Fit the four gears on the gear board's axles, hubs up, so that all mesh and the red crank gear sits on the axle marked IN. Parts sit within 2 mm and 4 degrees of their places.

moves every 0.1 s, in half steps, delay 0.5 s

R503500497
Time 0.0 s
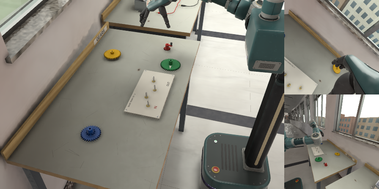C542 R511659543500600500402500518096t515488623i521606624m504606625r487607622l472604602e562644609

hold
Ri501500500r500489501l500498501
R501498498i502500500m501500500r500458494l502476507
Ri502500500m502500500r502437467l506446496
Rr503450448l507439468
Rl505462455
Rl501489465
Rl500500486
Ri500498501r500501495l500501494
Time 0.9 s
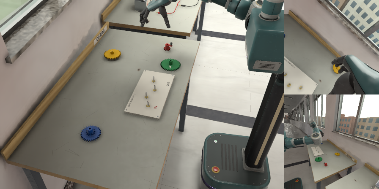C542 R511659543500600500402500518096t515488623i523605624m505606625r487576620l473588608e562644609

R505510503t500506501i500491501m500494500e507500512
R513526512t500511501i500486501m500488500e519498528
R522548527500496500500t500512501i501488500m500488500e538498552
R529570539500490500500t500513500i501490500m500488500e549512565
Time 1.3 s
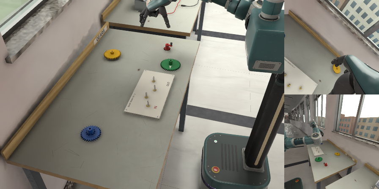C542 R511659543500600500402500518096t515488623i523606624m506606625r490539571l478538564e562644609

R535584547500486500500t500512500i500489500m500488500
R540592550500484500500t500513500i500489500m500488500
R539594548500482500500t500512500i500491500m500488500
R538590545500482500500t500506500i500498500m500498500r500500499l500501499e567564559
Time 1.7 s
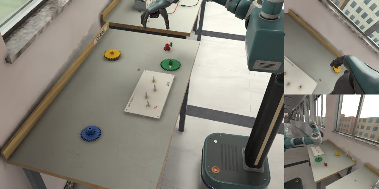C542 R512662544500600500402500518084t515496624i523593626m506597625r490540566l478539560e563644612

R536588545500482500500t501518497i499492499m500492498r500500497l501501498
R536588549500482500500t500501500i500498500m501497500r500499500l501500500
R540590552500482500500t500508499i500494499m500494499r499500500l501500500
R541594555500484500500t499493501i500502500m500501501r500500501l500500501
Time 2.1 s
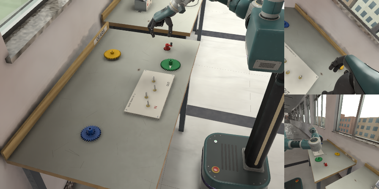C542 R519679555500600500400500508055t515511624i524580626m506582625r490540566l478539560e574650625

R538592552500484500500i500502500
R530586543500486500500
R523574529500490500500
R517558515
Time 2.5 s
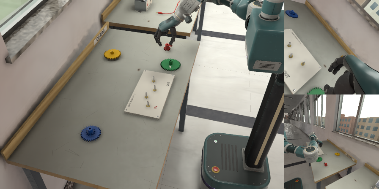C542 R526698565500600500400500495038t515522624i523575625m506575625r490540565l479539559e589661637

R511536505
hold
hold
hold
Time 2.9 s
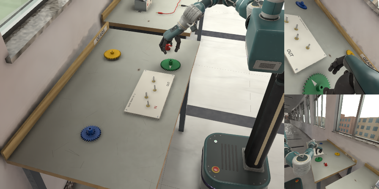C542 R533716575500600500401500484043t514517624i524576625m506576625r490540566l479539559e607668644

hold
hold
hold
R501498496
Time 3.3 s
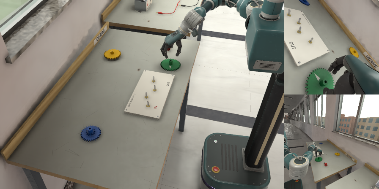C542 R535722576500600500401500483044t514517624i524576625m506576625r490540566l479539559e611670645

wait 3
R502516494t501504500i500497500m500497500
R502532492t501505500i500495500m500495500
R503544495t500505500m500495500
R502544499t500504500i500496500m500495500
R503538497t500504500i500496500m500495500
R502528494i500496500m500495500
R501514496t500504500i500496500m500495500
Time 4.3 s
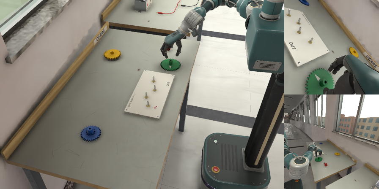C542 R535723576500600500401500484043t515518624i524575625m506576625r490540566l479539559e611671645

Rt500504500i500496500m500495500
Rt500504500i500496500m500495500
Rt500504500i500496500m500495500
Rt500504500i500496500m500494500
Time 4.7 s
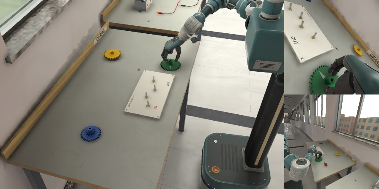C542 R535732575500600500401500484030t515524624i524570625m506569625r490540566l479539559e611674644

Rt500504500i500495500m500494500
Rt500504500i500495500m500499499
Rt500499500i500495500
Ri500495500
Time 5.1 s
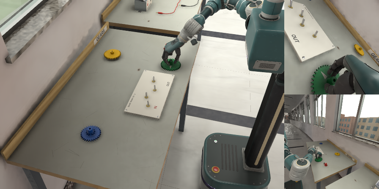C542 R535734575500600500401500484020t515528624i524564625m506563626r490540566l479539559e610675644

Ri500495500
Ri500495500
Rt500505499i500499499
Rt500510498i499498499m500496499r500500498l500500498
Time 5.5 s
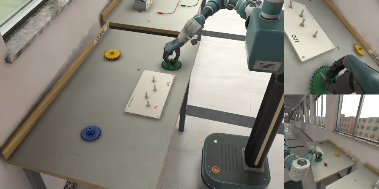C542 R535734575500600500401500484013t515531625i524559625m506559626r490540566l479539559e610675644

R501490496t500507498i500500499m500497499r500500497
R501472496t500504499l500500497
R498450493m500496498r500500497
R496434491l501501498
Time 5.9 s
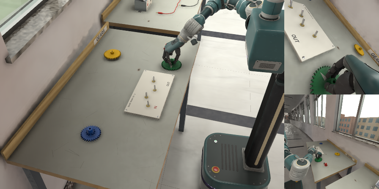C542 R535734575500600500401500484011t515530625i524553626m506560625r490540566l479539559e610675644

R493434486t500505499m500497499r500501498l501501498
R492450483t500504499i499499500r500501498l500501498
R493468488t499498501i500501501m500501502r500500505l500499504
Rt499500502i500499501m500498502
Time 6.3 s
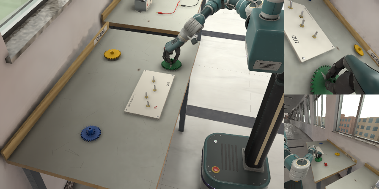C542 R535732575500600500401500484007t516534624i523552624m506560625r490540563l479539557e610674644

R501496496m500497501
Rt500504500m500495500
R501500496t500506500i500499500m500496500
Rt500505499i500498500m500498499
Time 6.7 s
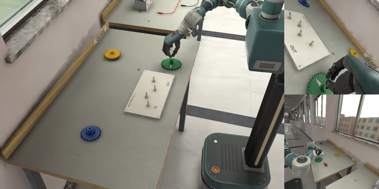C542 R534720573500600500401500484000t516538623i523552624m506556624r490541560l479540555e607671644

Rt501508497i499495498m500496498r500500498l500500498
R505504503t501505498i499498499m500499499
R511512511t500493500i501510501m500510500r500500499l500500499
R516520517t500480501i502521501m501518501r500500501l500500502
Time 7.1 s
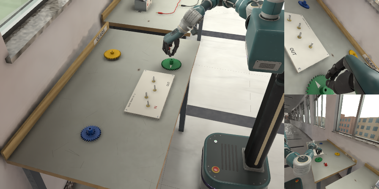C542 R533718572500600500401500484000t515538625i523551625m506553626r490540566l479539559e606670644

R516522519t500476500i501520500m500519500r500500502
R513516514t500482500i499516499m500516500
Ri499509499
hold
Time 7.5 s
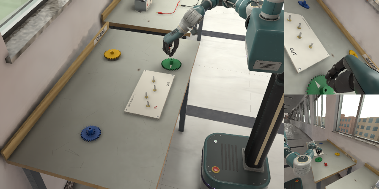C542 R533719573500600500401500484000t515542624i524551625m506551625r490540564l479539558e608671644

R501500496
hold
R501502498t500505500i500497500m500497500
R501514498t500507500i500495500m500495500
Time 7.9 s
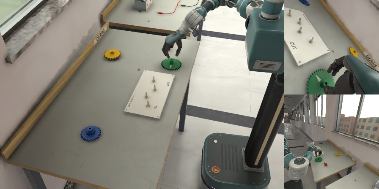C542 R536722576500600500401500484036t515520624i524572626m507571625r490540566l478539560e612671645

R499530498m500495500
R501540498t500505500i500495500m500495500
R500542500t500504500i500495500m500495500
R502536501t500504500i500495500m500495500e502504501
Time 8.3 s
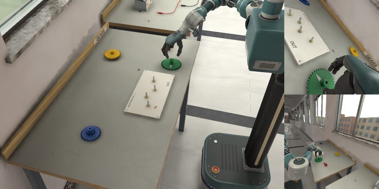C542 R536723576500600500401500484044t515517624i524576625m507576625r490540566l478539560e612671645

R502526499t500504500i500495500m500495500
R501512498t500504500i500495500m500495500
Rt500504500i500495500m500495500
Rt500504500i500495500m500495500
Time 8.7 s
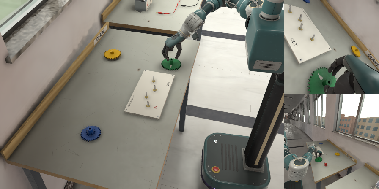C542 R536729576500600500401500484030t515524624i524570625m507570625r490540566l478539560e612673645

Rt500504500i500495500m500495500
Rt499500500i500495500m499500500
Ri500495500
Ri500495500m500501499
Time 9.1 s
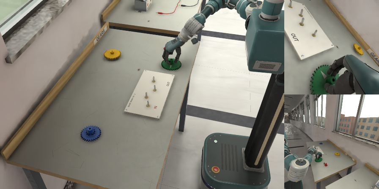C542 R536734576500600500401500484021t515529624i524565625m507564625r490540566l478539560e612674645

Ri500494500
Rt500503500i499498500m500499500
Rt500507498i499499499m500496499r500500499l500500499
Rm500497499r500500497l501500497
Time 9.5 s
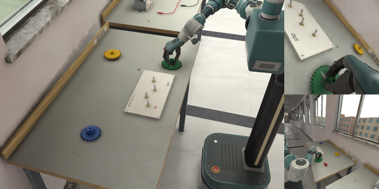C542 R536734576500600500401500484014t516531625i524558625m507561626r490540566l478539560e612674645

Rt500506499i500499500m500496499
Ri500499500r500500497l501500497
Rt500502500m500498500r500500499l500501500
R502498499t500500499i500501500m500500499r500500502l499500502
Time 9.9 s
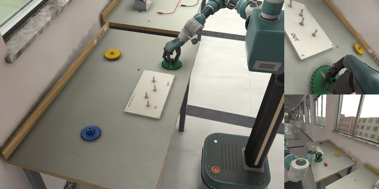C542 R536734576500600500401500484011t515531625i524552626m506562625r490540566l478539560e612674645

Rt500499500i500502500m500501500r500500502l500500502
Rt500498500i500503500m500502500
Rt500497500i500503500m500502500
Rt500497500i500504500m500503500
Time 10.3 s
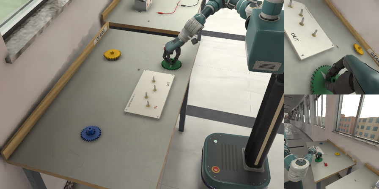C542 R536734577500600500401500484008t516534625i523552625m506561626r491540563l479539556e612674645

Rt500492500i500513501m500508500r500500501l500500501
Ri500514501m500506500
Rt500496500
hold
Rr499500501
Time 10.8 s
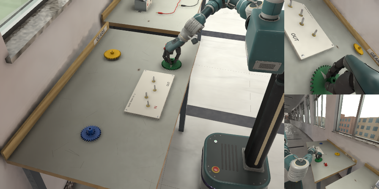C542 R536733577500600500401500484014t516531624i523555625m506564626r491540564l479539558e612674645

hold
R502500501
R500500506
R499502510
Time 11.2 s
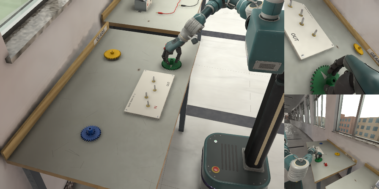C542 R536733577500600500401500484030t515524624i523569626m507570626r491540565l479539559e612674645

R499502510
R500500506
hold
R502498499
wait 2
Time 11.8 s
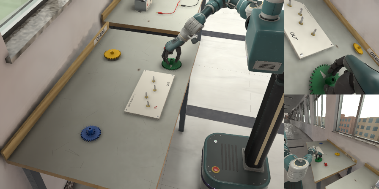C542 R536734578500600500401500484030t515524624i523569626m507570626r490540566l479539559e613673645

hold
Rt500503500i500496500m500496500
Rt500505500i500493500m500494500
Rm500494500
Rt499504500i500493499m500494499
Rt499504500i500493499m500494499
Rt500504500m500494500
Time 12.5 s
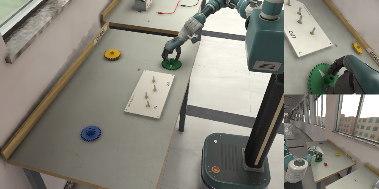C542 R536734579500600500401500484030t515524624i523569626m507570626r490540566l479539559e614673646

Rt500499500i500500499m500495500
Rt500502500i500499500m499500500
Rt501507498i500497499m500499499r500500499
Rt501511497i499495499m500498498r500500497l500500497
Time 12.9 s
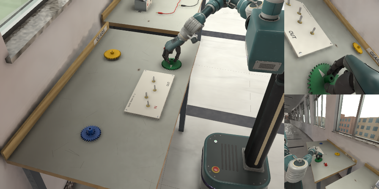C542 R536734579500600500401500484018t515529624i523562626m506563626r490540566l479539559e614673646

Rt501508498
R501500498t500508498m500497499r500500497l501500497
Ri499495499r500500497l501501498
Rl501501498
Rt501508498r500500497l500501498
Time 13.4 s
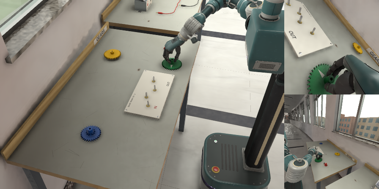C542 R536734579500600500401500484015t515530625i524560626m506559625r490540566l479539559e614673646

Ri499495498l500500498
Rr500501497l500500498
hold
R502490499
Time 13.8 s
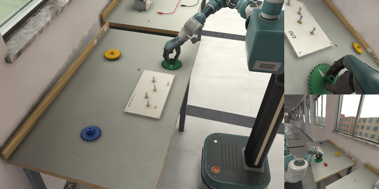C542 R536734579500600500401500484013t515531624i524559626m506559625r490540562l479540555e614673646

R502472499r500501499l500501499
R499450496t501509498m500496498r500501499
R494432492l500501499
R491432487t501510497i499494498r500501499
R493448481t501511497m499496498
R496470482r500501499
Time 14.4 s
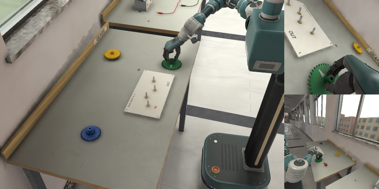C542 R536734579500600500401500484013t515531624i524559625m506559625r490541558l478541553e614673646

R499486489
hold
hold
hold
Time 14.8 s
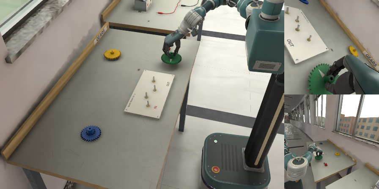C542 R534721578500600500401500484013t515531624i524559625m507559625r490542557l478542551e612669646

R490494483500498500500
R478488465
R466484441500494500500
R458484426502490501500
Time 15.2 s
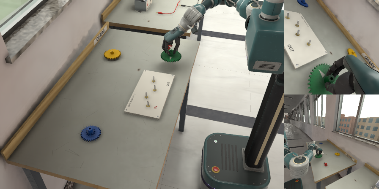C542 R534718576500600500401500484012t515532624i524559625m506559625r490543556l478542551e610669645

R450488416502488501500
R445494413500486500500
R443498410500486500500
R443498410499486502500
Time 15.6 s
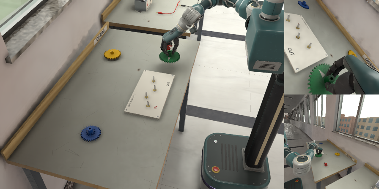C542 R531717572500600500402500482012t515532624i524559625m506559625r490543556l478542551e606669644

R450506416499488502500
R460518427499492502500
R474528451
R487530478
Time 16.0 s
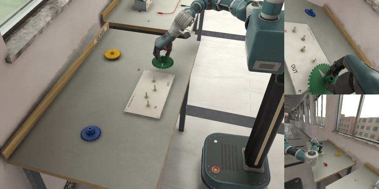C542 R520715556501600500404501474012t515532624i524559625m506559625r490543556l478542551e588672635

R497520495
hold
R501498496
hold
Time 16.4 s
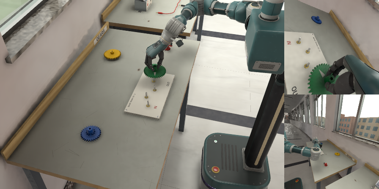C542 R510718540500600500406500467012t515532624i524559625m506559625r490543556l478542551e573674623

hold
R502500499
R503504497
R505510497
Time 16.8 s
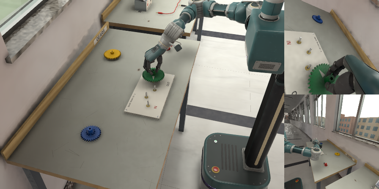C542 R509721539500600500406500467012t515532624i524559625m506559625r490543556l478542551e572677621

R502514499
R502518501
R502524499
R502528499
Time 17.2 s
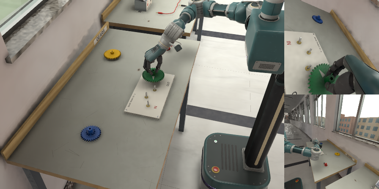C542 R509721539500600500406500467012t515532624i524559625m506559625r490543556l478542551e571677621

R502526499
R502520499
R503516497
R503510497t500510497i499493498
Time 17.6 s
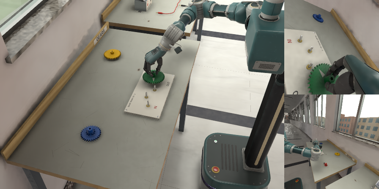C542 R509725539500600500406500467012t515532624i524559625m506559625r490543556l478542551e572678621

hold
hold
R502500499t500505499i499497499m500498499
Rt501500500i499500500m500499500
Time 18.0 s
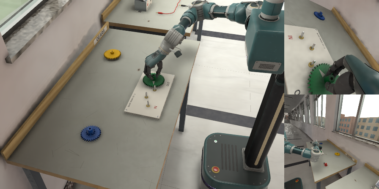C542 R510730539500600500406500467012t515532624i524559625m506559625r490543556l478542551e573681620

R502498499t500499500i500501500m500501500
R502496499t500498500i500502500m500501500
R502486499t500498500i500502500m500502500
R500472500t500497500i500502500m500503500
R501454498t500492500i500510500m500509500r500499502l501498502
R499444496t500487500i500514499m500514500r500498506l500499503
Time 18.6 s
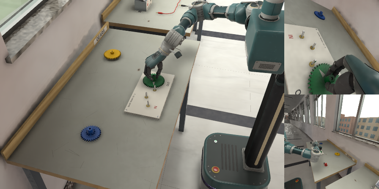C542 R510730539500600500406500467014t515531624i524560626m506560625r490543556l478542551e573681620

R491446487t501490500l501498506
R487458480r500499503
R490476483m501502500r500500502l500500503
Rr500500502l500500502
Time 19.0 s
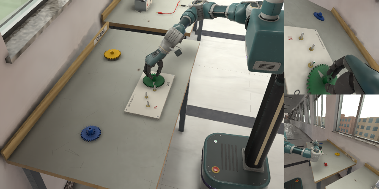C542 R510727539500600500406500467020t514528624i524563626m506563625r490543556l478542551e573680621

Rl500500502
Rr500500502
Rr500500502
hold
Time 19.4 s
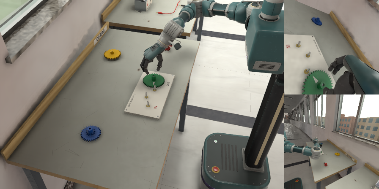C542 R508717536500600500406500467044t515517624i524576625m506576625r490541562l479539557e570675619

Rr500500501 B500501500
B503507500
B509520500
B515535500
B520548500
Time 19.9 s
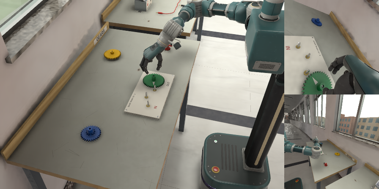C542 R508717536500600500406500467044t515517624i524576625m507576625r490541565l479539559e569675618

B523556500
B525558500
B524556500
B521549500
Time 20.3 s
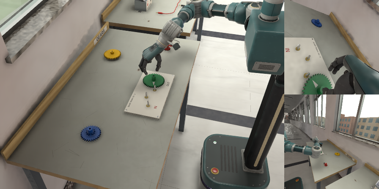C542 R505717533500600499406499467044t515517624i524576625m507576625r490541566l479539559e567675616

B516539500
B511526500
hold
hold
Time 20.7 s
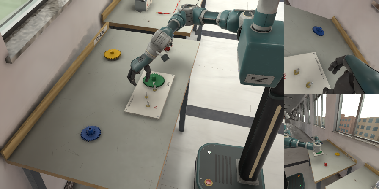C542 R491717511500600500406500467044t515517624i524576625m507576625r490541566l479539559e555675596

hold
hold
hold
hold
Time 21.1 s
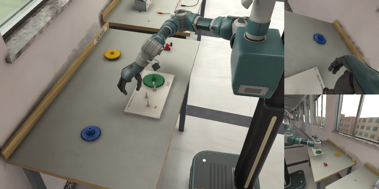C542 R483717498500600500406500467044t515517624i524576625m507576625r490541566l479539559e545675582

hold
hold
hold
R486498482
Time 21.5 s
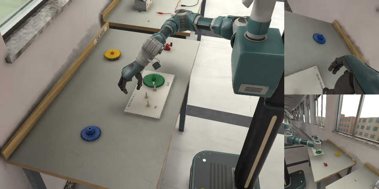C542 R483717500500600500406500467044t515517624i524576625m507576625r490541566l479539559e545675582

R468498464
R450496441
R436494429
R429492419
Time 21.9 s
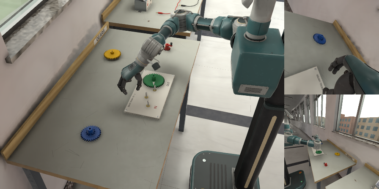C542 R483717499500600500406500467044t515517624i524576625m507576625r490541566l479539559e545675581

R425492418
R421496417
R419498416
R420498414
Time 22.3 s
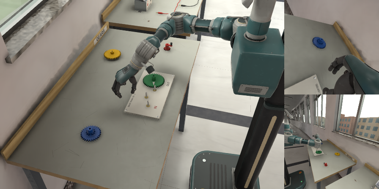C542 R476717491500600500406500467044t515517624i524576625m507576625r490541566l479539559e539674575

R423498411
R431510417e481470377
R440520432e491472386
R456526457e500490415
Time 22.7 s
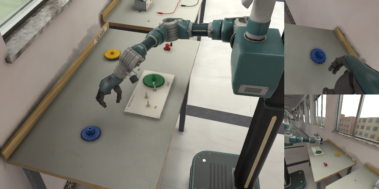C542 R460716475501600500406501467044t515517624i524576625m507576625r490541566l479539559e529673556

R478532475
R492522492
hold
hold
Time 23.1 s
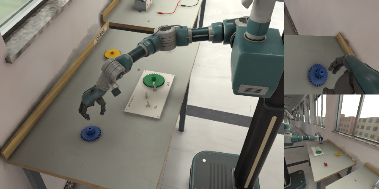C542 R444717458501600500406501467044t515517624i524576625m507576625r490541566l479539559e523669531

hold
hold
hold
R504500501
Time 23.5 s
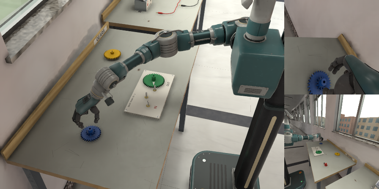C542 R439722453500600500406500467044t515517624i524576625m507576625r490541566l479539559e523669519

hold
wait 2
R502512501t500503500i499498501m500497500
R502526501t500505500i499496501m500495500
R501540502t500505500i500495500
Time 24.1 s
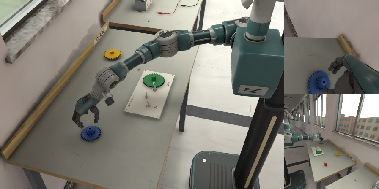C542 R440722454500600500406500467044t515517624i524576625m507576625r490541566l479539559e523669519

R499540502t500505500i500494500m500495500
R499534502t500504500i500494500m500495500
R502524501t500504500i500495500m500495500
R502512499t500504500i500494500m500495500
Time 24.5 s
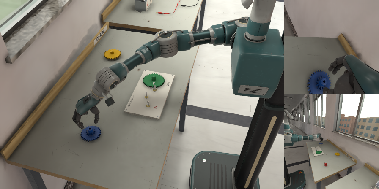C542 R440724454500600500406500467042t515518624i524575625m507575625r490541566l479539559e523669519

Rt500504500i500494500m500495500
Rt499505500i500494500m500495500
Rt499505500i500494500m500495500
Rt500505500i500494500m500495500
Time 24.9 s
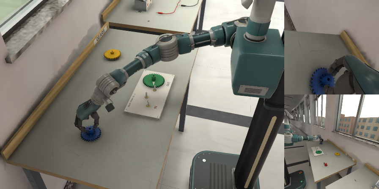C542 R439732454500600500406500467029t515524624i524568626m507568625r490541566l479539559e524673518

Rt500500499i500499500m500495500
Rt500500499m500495500
Rm500495500
Rt501505499i499495499m500499499
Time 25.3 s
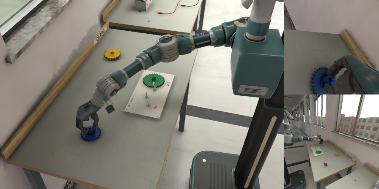C542 R439733454500600500406500467018t515529625i524561626m507562625r490541566l479539559e524674517

Rt501511498i499493498m499499498r500500498l500500498
Rt501509499i499495499r500500497
Rt501509498l501500497
Ri499495498m500498499r500500497
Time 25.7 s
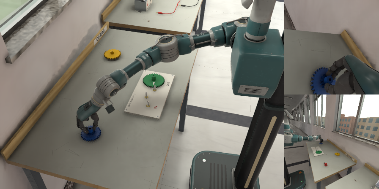C542 R439733454500600500406500467015t515528624i524560626m507557626r490541566l479539559e524674517

R502488501i499494498r500500497l501501498
R501466502l500500498
R501442504r500500497l500500498
R502426509
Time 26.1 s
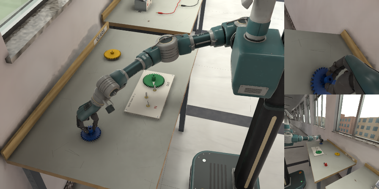C542 R439733454500600500406500467013t515530625i524559626m506557625r490541563l478539558e524674517

R507428512r500501498l500501498
R513444512t501509498i499493498m500497499
R514468508t501510498r499501498l500501498
Rt501511497i499492497
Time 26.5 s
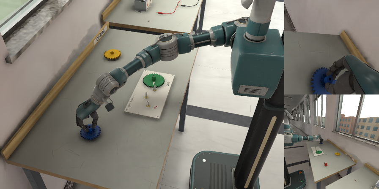C542 R439729454500600500406500467013t515530624i524559626m506557625r490540560l479540555e524673518

R504496501r500501498l500501499
Rl500501499
hold
R506498502
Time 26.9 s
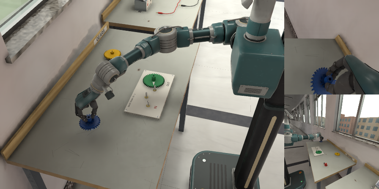C542 R440716456500600500406500467012t515530624i524559626m506557625r490541558l479541553e523666523

R519498513
R540496529
R563494550500502500500
R579492567500506500500e514502609
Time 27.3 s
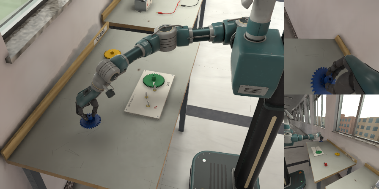C542 R440715457500600500406500467012t514531624i525558626m506557625r490542556l478542551e523665524

R587492577500508500500
R588494580501508498500
R589496578501508498500t503510497r499501500
R588500573501510498500
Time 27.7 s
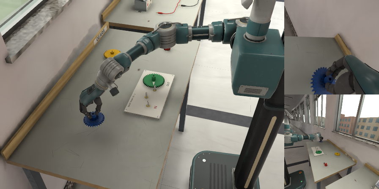C542 R445715460500600500406500467012t514531624i525558626m506557625r490542556l478542551e523664530

R588502573501510498500
R590502574501508498500
R593500579501508498500
R592502581501508498500
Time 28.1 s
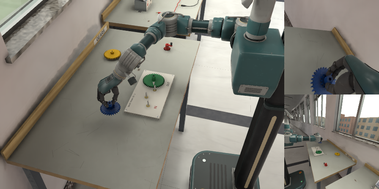C542 R462714476499600500404499472012t514531624i525558626m506557625r490542556l478542551e527664553

R588506580501508498500
R578514571501506496500i497492498
R553526548
R527534522
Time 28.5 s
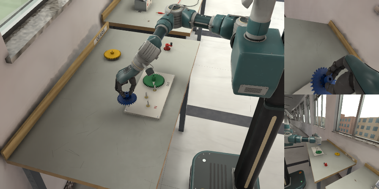C542 R480714491499600500402499478012t515530624i525559626m506557625r490543556l478542551e536664572

R509526505
hold
hold
R502498499
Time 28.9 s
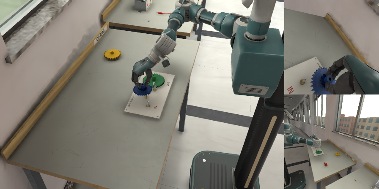C542 R497716507499600500401499483012t515531624i524559626m506556625r490543556l478542551e550664588

hold
R503500497
R505500497
R507506496
R505512497
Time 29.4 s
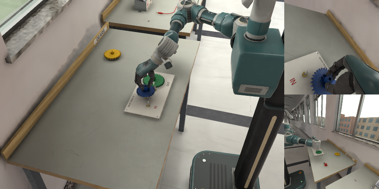C542 R499720509500600500401500483012t515530624i523559626m506556625r490543556l478542551e553666591

R503518497t502510498i499491496
R503522497
R503524497
R503524497
R503524497
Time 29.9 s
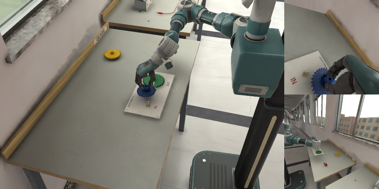C542 R499721509500600500401500483012t515530624i523559626m506556625r490543556l478542551e553667591

R502522499
R502514499
hold
hold
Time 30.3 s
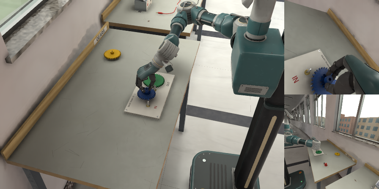C542 R500725509500600500401500483012t515530625i524558625m506556625r490543556l478542551e553669591

Rt502508498i498493498m500499500
Rt501503500i499498500
R502500499t500499500i500501500m500501500
R502496499t500498500
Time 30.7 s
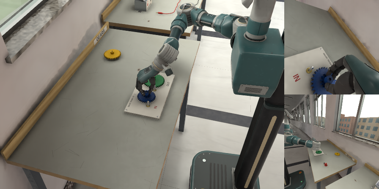C542 R500729509500600500401500483012t515530625i524558625m506556625r490543556l478542551e553671591

R504486499t500498500i500501500m500502500
R504472499t500497500i500502500m500502500
R501452502t500495500i500507500m500507500r500499501l500499501
R497438510499502502500t500491500i500513499m500515500r500500503
R479442540500506500500t500489500i500514499m500516500r500499504l501498505
R462458573500512500500t501494500i499509500r500498507l501499503
R449478596500522500500l501499506
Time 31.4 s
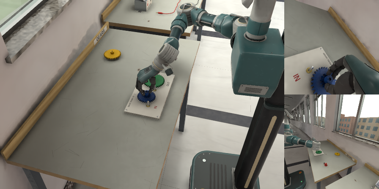C542 R500728509501600500401501483016t515528625i524561626m506558625r490543556l478542551e554671591

R446490601500530500500r500499505
R442498598502536501500r500500502l500499504
R441498596502538501500r500500502
R443498596502538501500
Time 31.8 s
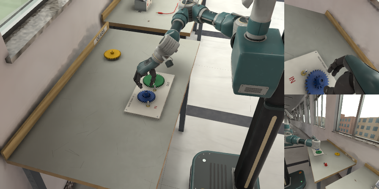C542 R497717514500600500401500486041t514518625i524575625m506574625r490542560l478540554e558664595

R444496601500538500500
R446496601499538502500e502492501
R448496600501538502500
R451496599502538501500
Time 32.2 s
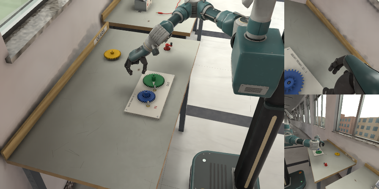C542 R488715532500600499400500504044t515517625i523577626m506576625r490540565l479539559e563663598

R453498599502538501500
R453496599502538501500
R453496599502538501500
R450496601502536501500
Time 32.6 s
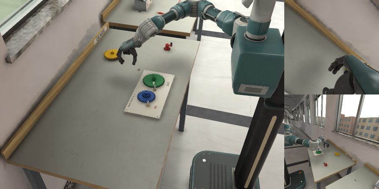C542 R476715553500600499405501530044t515517625i523577626m506576625r490540566l478539560e564663599

R450498601501536502500
R453510591501530502500
R458524578501522502500
R471534552502512501500
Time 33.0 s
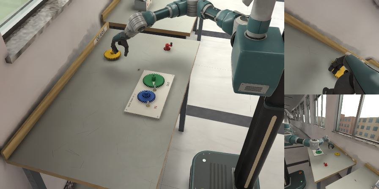C542 R466714574500600500416501554044t515517625i523577626m506576625r490540566l478539560e562662598

R484534529502506501500
R495522509
R500508500
hold
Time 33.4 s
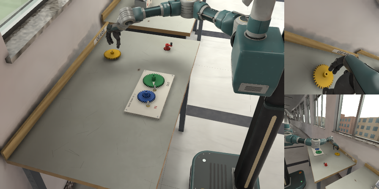C542 R456715594500600499432501573044t515517625i523577626m506576625r490540566l478539560e555662593

hold
hold
hold
R502498494
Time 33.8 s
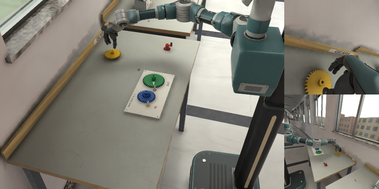C542 R451721602500600500436501577044t515517625i523577626m506576625r490540566l478539560e551665589

hold
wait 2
R501514498t500504500i500496500m500497500
R501530498t500506500i500494500m500495500
R503544497i500494499
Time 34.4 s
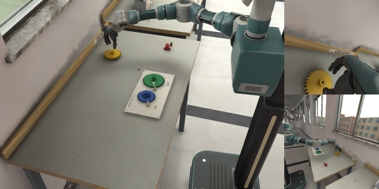C542 R451722602500600500436500577044t515517625i523577626m506576625r490540566l478539560e551665589

R503542497t500505499i500494499m500495500
R503536497t500505500i500495500m500495500
R501526496m500495500
R501512498t499504500i500496500m500495500
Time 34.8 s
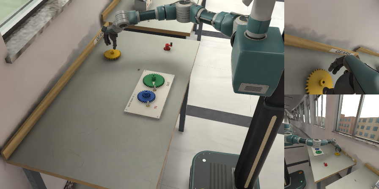C542 R451723602500600500436500577041t515519625i523575626m506575625r490540566l478539560e551666589

Rt499505500i500495500m500495500
Rt500505500i500495500m500495500
Rt500502500i500495500m500495500
Rt500499500i500495500m500495500
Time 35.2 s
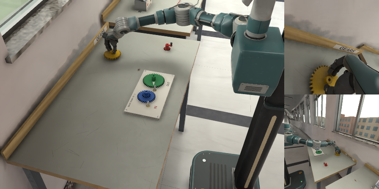C542 R451732602500600500436500577027t516526624i523567625m506568625r490540566l478539560e550669588

Ri500495500m500498500
Ri500494500m500501500
Rt500504499i500499499m500499499
Rt501510498i500498499m500496499r500500498l501500499
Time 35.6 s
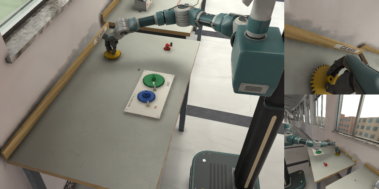C542 R451733602500600500436500577017t515530625i523562625m506562625r490540566l478539560e550670588

R503500497t501513497i499497498m500494498r500500497l501500497
Rt501509498i499497499m500496499
Ri499496499m500495498r500500497l501500497
Rr500500497l501500497
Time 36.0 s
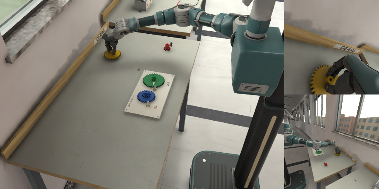C542 R451733602500600500436500577016t515528625i524557626m506561625r490540566l478539560e550670588

R502488499t501509498
R501472496t501510497i499495498r500500497l500500498
R503448495m499494498l500500498
R508432492t501511497r500501497l500501498
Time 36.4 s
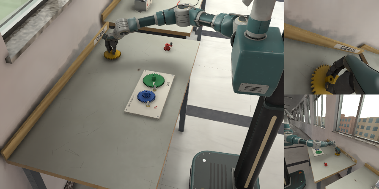C542 R451733602500600500436500577013t515531624i524558625m506560625r490540563l479539557e550670588

R513430491
R513444489m500494497r500501498l500501499
R509466490r500501498l500501499
R506484493
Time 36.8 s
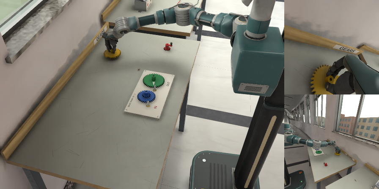C542 R451730602500600500436500577013t515531624i524558625m507560625r490540560l479539554e550669588

Rr500501499l500501499
hold
hold
R515496481r499502499l500501500
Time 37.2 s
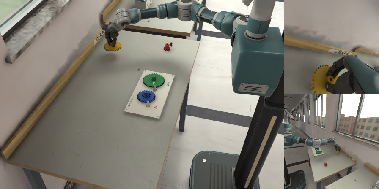C542 R453718600500600500436500577012t515531624i524558625m506559625r490541557l479540552e552664591

R529494460
R546492436
R556492422
R565492412500498500500
R571490407
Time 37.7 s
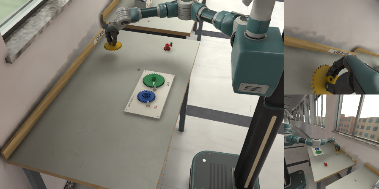C542 R453717600500600500436500577012t515531624i524558625m506559625r490542556l478541551e553663591

R572492408
R571494407499498498500
R566500408
R563502405499498498500
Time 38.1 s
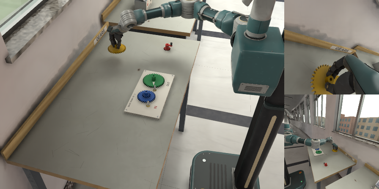C542 R461716589500600500436500577012t515531624i524558625m506559625r489543556l478542551e558663595

R563500403
R568496402501496498500
R571496405
R571498405
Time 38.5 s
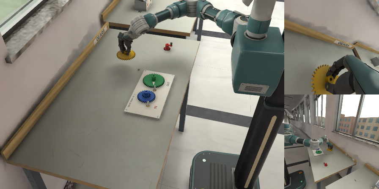C542 R475715571499600500435499576012t515531624i524558625m506559625r489543556l478542551e562663598

R569498405498498499500e464496472
R567498404e454468463
R564502409e447448457
R559512421
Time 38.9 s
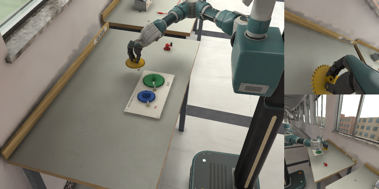C542 R488715552499600500434499575012t515531624i524558625m506559625r489543556l478542551e559663596

R542526445
R523534469
R509524490501500498500
hold
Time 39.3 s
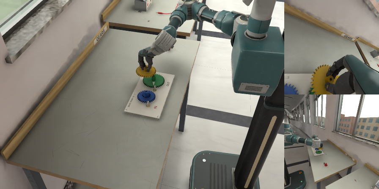C542 R502714534499600499433500574012t515531624i524558625m506559625r489543556l478542551e552662591

hold
R501498496
hold
R501500496
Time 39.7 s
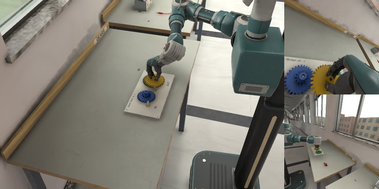C542 R510719522499600500433500574012t515531624i524558625m506559625r489543556l478542551e545660583

R502504494e497490497
R502510492e495490495
R500512494e495490495
R502516494e495490495
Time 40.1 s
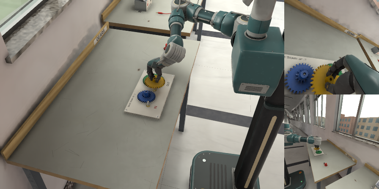C542 R510720522500600500433500574012t515531624i524558625m506559625r489543556l478542551e544661583

R501520496e496490499
R501518498e497490497
R502520501e498494499
R502516501e500496500
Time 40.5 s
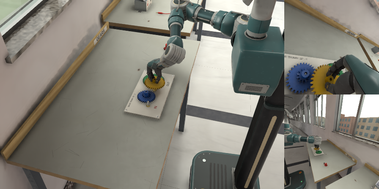C542 R510721521500600500433500574012t515531624i524558625m506559625r489543556l478542551e544660582

R502516501e500502500
R501512498
R501512498
R501508498
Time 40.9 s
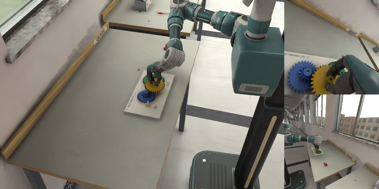C542 R510726521500600500433500574012t515531624i524558625m506559625r489543556l478542551e542658581

hold
hold
Rt500506499i500498500m500497499
R501500496t501500500i500500501m500499500
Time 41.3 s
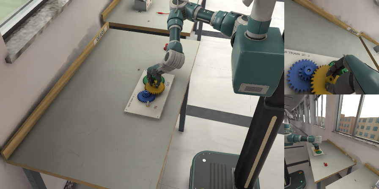C542 R510729521500600500433500574012t515531624i524557625m506559625r489543556l478542551e542658580

Rt500499500i500501500m500501500
R503498497t500499500i500502500m500502500
R503488497t500498500i500503500m500502500
R505472497t500497500i500503500m500503500
R505450503t500492500i500511500m500509500r500498504l501498502
R507434512t500488500i500515500m500514500r500499503l500499503e518446517
R510434540500504500500t500492500i500513500r500498507l501498505e538432535
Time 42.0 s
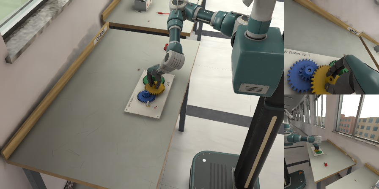C542 R510729521500600500433500574015t515529625i524558626m506560625r489543556l478542551e542658580

R516446571500508500500r500500504l500499503e564446556
R522470595500516500500r500500504
R527488607500524500500m500501500r500500502l501499503
R525498608501528498500r500500502
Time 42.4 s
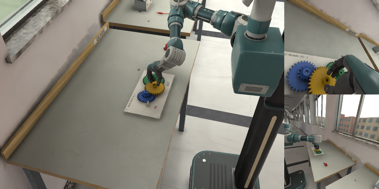C542 R511723522500600500433500574028t515523625i524566626m506567625r490542558l478541552e543656581

R523496608502530499500r500500502
R524496604502530501500l500500502
R529498601502530501500r500499501
R531502600500530500500
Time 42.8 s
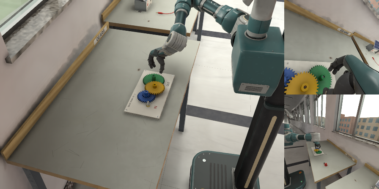C542 R514714537500600499439500579044t515517625i524576626m506576625r490541563l478540556e554646591

R530502603502530501500
R528500605502530501500
R526500602502530501500
R525498600500530500500
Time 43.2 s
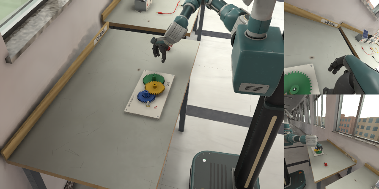C542 R519713559500600499456501590044t515517625i524576626m506576625r490541565l479539559e572648603

R525498600500530500500
R524498604502528501500
R523504606502528501500
R521518599502524501500
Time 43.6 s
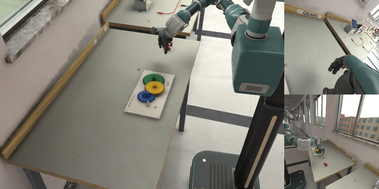C542 R525714581500600499476500597044t515517625i524576626m506576625r490540566l479539560e590651609

R516534585500518500500
R512542557
R508538531502504501500
R504522509
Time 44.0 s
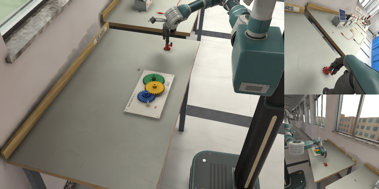C542 R530714602499600499496501600044t515517625i524576626m506576625r490540566l479539560e604655611

R502508501
hold
hold
hold
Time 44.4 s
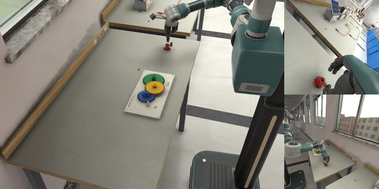C542 R532721617500600499507501600044t515517625i524576626m506576625r490540566l479539560e610657611

R497512495t500506500i500494500m500495500
R495526495
R495538497t500506500i500494500m500495500
R499540498t500505500i500494500m500495500
R501536498t500505500i500494500m500495500
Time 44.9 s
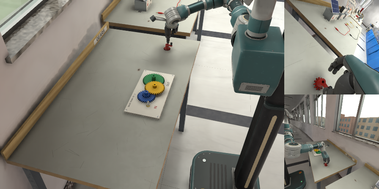C542 R533723618499600500508500600044t515517625i524576626m506576625r490540566l479539560e611657611

R503526497500500500500t500505500i500494500m500495500
R501512498t500506500i500494500m500495500
R501504498t500506500i500494500m500495500
Rt500506500i500493500m500495500
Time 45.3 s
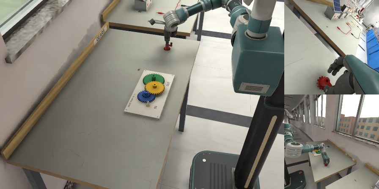C542 R532728618499600500507500600032t515523625i524569626m506571625r490540566l479539560e608658611

Rt500506500i500493500m500495500
Rt500503499i499497499m500499499
Rt501508497i499497498m500498498r500500499l500500499
Rt501511496i498496498m500496498r500500497l501500497
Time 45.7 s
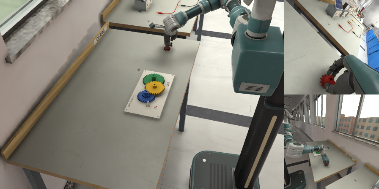C542 R532733618500600500507500600018t515530625i524562626m506564625r490540566l479539560e607658611

hold
Rt501509497r500500497l501501497
Rt501508498i499494498r500500497l501500497
Rl500500498
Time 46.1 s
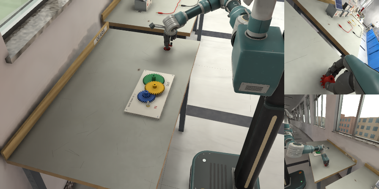C542 R531733618500600500508500600014t515531625i524558626m506562626r490540566l479539560e607658611

Rr500500497l500500498
hold
R501488496i499495498r500501497l500501498
R500472494
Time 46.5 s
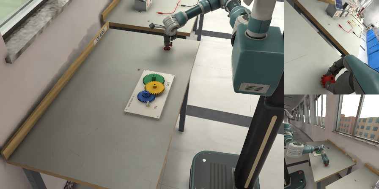C542 R532733618500600500508500600012t515533624i524559626m506562625r490540562l479539556e607658611

R500452492
R503436490t501509497r500501498l500501499
R502432486
R501444482
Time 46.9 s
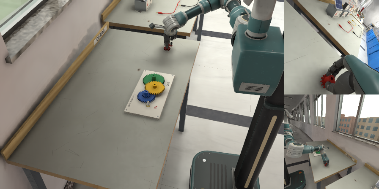C542 R532733618500600500508500600012t515532624i524558626m506562625r490540559l479539554e607658611

R500466484r500502499l500501499
R501484490
hold
hold
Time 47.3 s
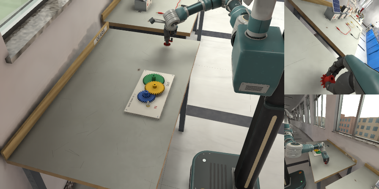C542 R531722616499600500507500600012t515533624i524558625m506562625r490542557l478541552e609657611

R502500499
hold
hold
hold
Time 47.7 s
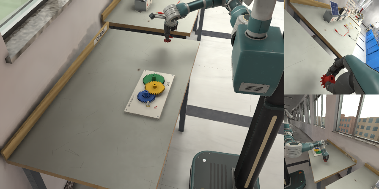C542 R531717614500600500508500600012t515533624i524558625m506562625r490543556l478542551e609657611

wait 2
R496496476
R490494452500498500500
R481494423500494500500
R478496405500490500500
R477496392500484500500
R479494387500480500500
R477494386500478500500e422468483
R475496386500478500500
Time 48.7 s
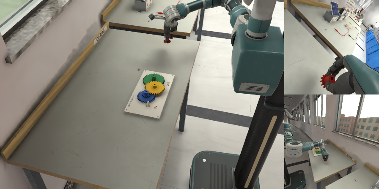C542 R530717610500600500507500600012t515533624i524558625m506562625r490543556l478542551e607656611

R473494385500478500500
R475500384499478498500
R475500384498478499500e402486455
R474502381500478500500e397472443
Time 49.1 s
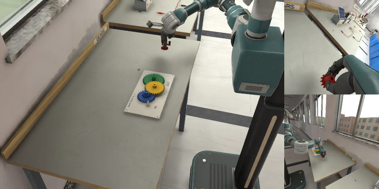C542 R526716590499600500497500600012t515533624i524558625m506562625r490543556l478542551e594656610

R475502379500478500500e398458431
R475502379500478500500e403460420
R474498381498478499500e412468418
R474496381498478499500e419464410
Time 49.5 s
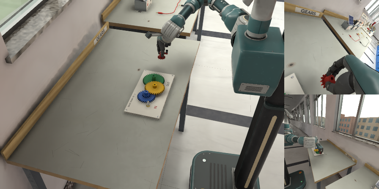C542 R520716567500600500482500598012t515533624i524558626m506562625r490543556l478542551e575650605

R476498382498478499500e426472406
R476500380500478500500e435488404
R474496381499480502500e442500408
R473496385499480502500
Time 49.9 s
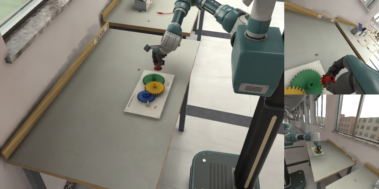C542 R515716543500600501467499594012t515533624i524558626m506562625r490543556l478542551e554644590

R473496393500484500500
R478506405500490500500t502508498m500495497
R485520434
R493534463
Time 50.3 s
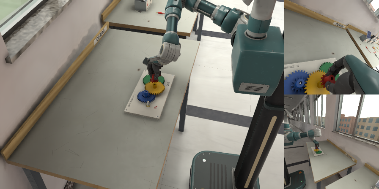C542 R509716519500600500453500588012t515533624i524558626m506562625r490543556l478542551e538638571

R499526487
R501510496
Rm500497499
hold
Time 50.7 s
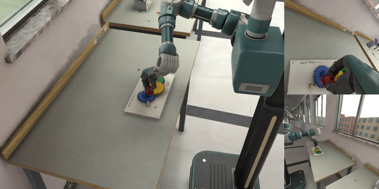C542 R503716498500600501443500583012t515533624i524558625m506561625r490543556l478542551e529640553

hold
R499502496500498500500
R499506496500496500500
R499510498500494500500
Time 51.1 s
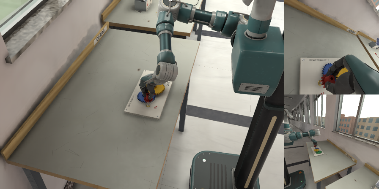C542 R502721493500600500443500582012t515532624i524558625m506561624r490543556l478542551e527643548

R501514498500494500500
R500518500500496500500
R500522500500496500500
R501522498
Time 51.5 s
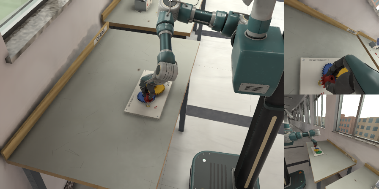C542 R502721493500600500443500582012t515532624i524558625m506561624r490543556l478542551e527643548

R501520498
R501518498
R501516498
R499514498
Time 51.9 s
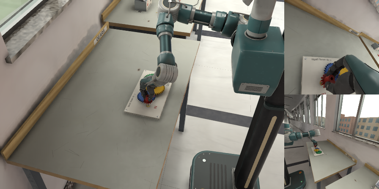C542 R502724493500600500440500580012t515532624i524558625m506561624r490543556l478542551e526644548

R498512499
R498508499
hold
hold
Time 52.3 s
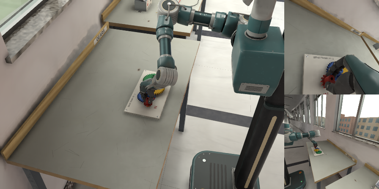C542 R502728493500600500439500579012t515532624i524558625m506561624r490543556l478542551e526647547

Rt500505499i500499500m500499500
R499500498t500501500i500501500m500500501
R499498498t500499500m500501500
R501494498t501499500i500502500m500502500
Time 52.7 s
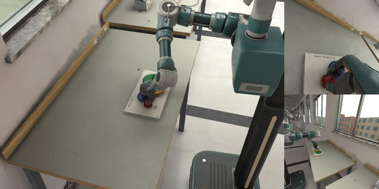C542 R502730493500600500439500579012t515532624i524557625m506561624r490543556l478542551e526648547

R502486499t501498499i500503500m500502499
R502472499t501498500i500503500m500503500
R502452499t500492500i500511500m500509500r500498504l501498502
R504430499t500491500i500514500m500511501r500499503l500499502
R513412499m500508501r500498507l501498505
R521406497r500499504l500499503
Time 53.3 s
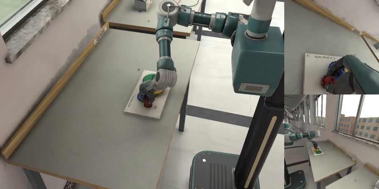C542 R501730493500600500439500579016t514529625i524558625m506562625r490543556l478542551e526648547

R532418496r500500504l501498504
R536440495r500500502
R526468497r500500502l501499502
Rr500500502l500500502
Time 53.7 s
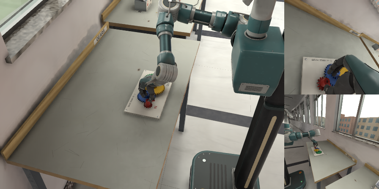C542 R502721493500600500439500579032t515523624i524569625m506571625r490542558l478541552e527643549

Rr500500502
R501500498r500499501
Rr500499501l500501501
hold
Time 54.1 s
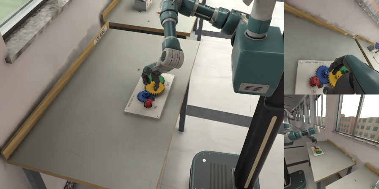C542 R507705493500600500439500579040t515519624i524574625m506574625r490541563l479538557e530633551

hold
hold
hold
hold
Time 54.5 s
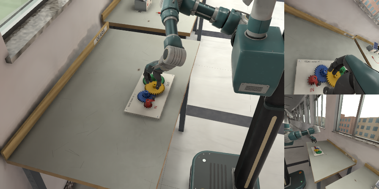C542 R508704493500600500439500579040t515519624i524574625m506574625r490541566l479538559e530632551

hold
hold
hold
hold
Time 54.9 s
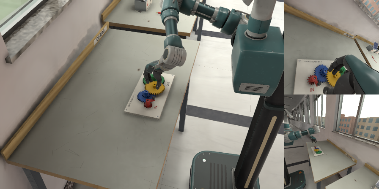C542 R508703493500600500439500579040t515519624i524574625m506574625r490540566l479539560e530632551

hold
hold
hold
hold
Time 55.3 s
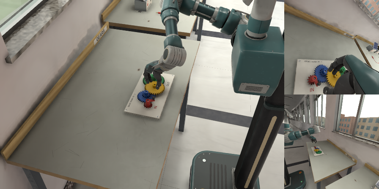C542 R508703493500600500439500579040t515519624i524574625m506574625r490540566l479539560e530632551

done
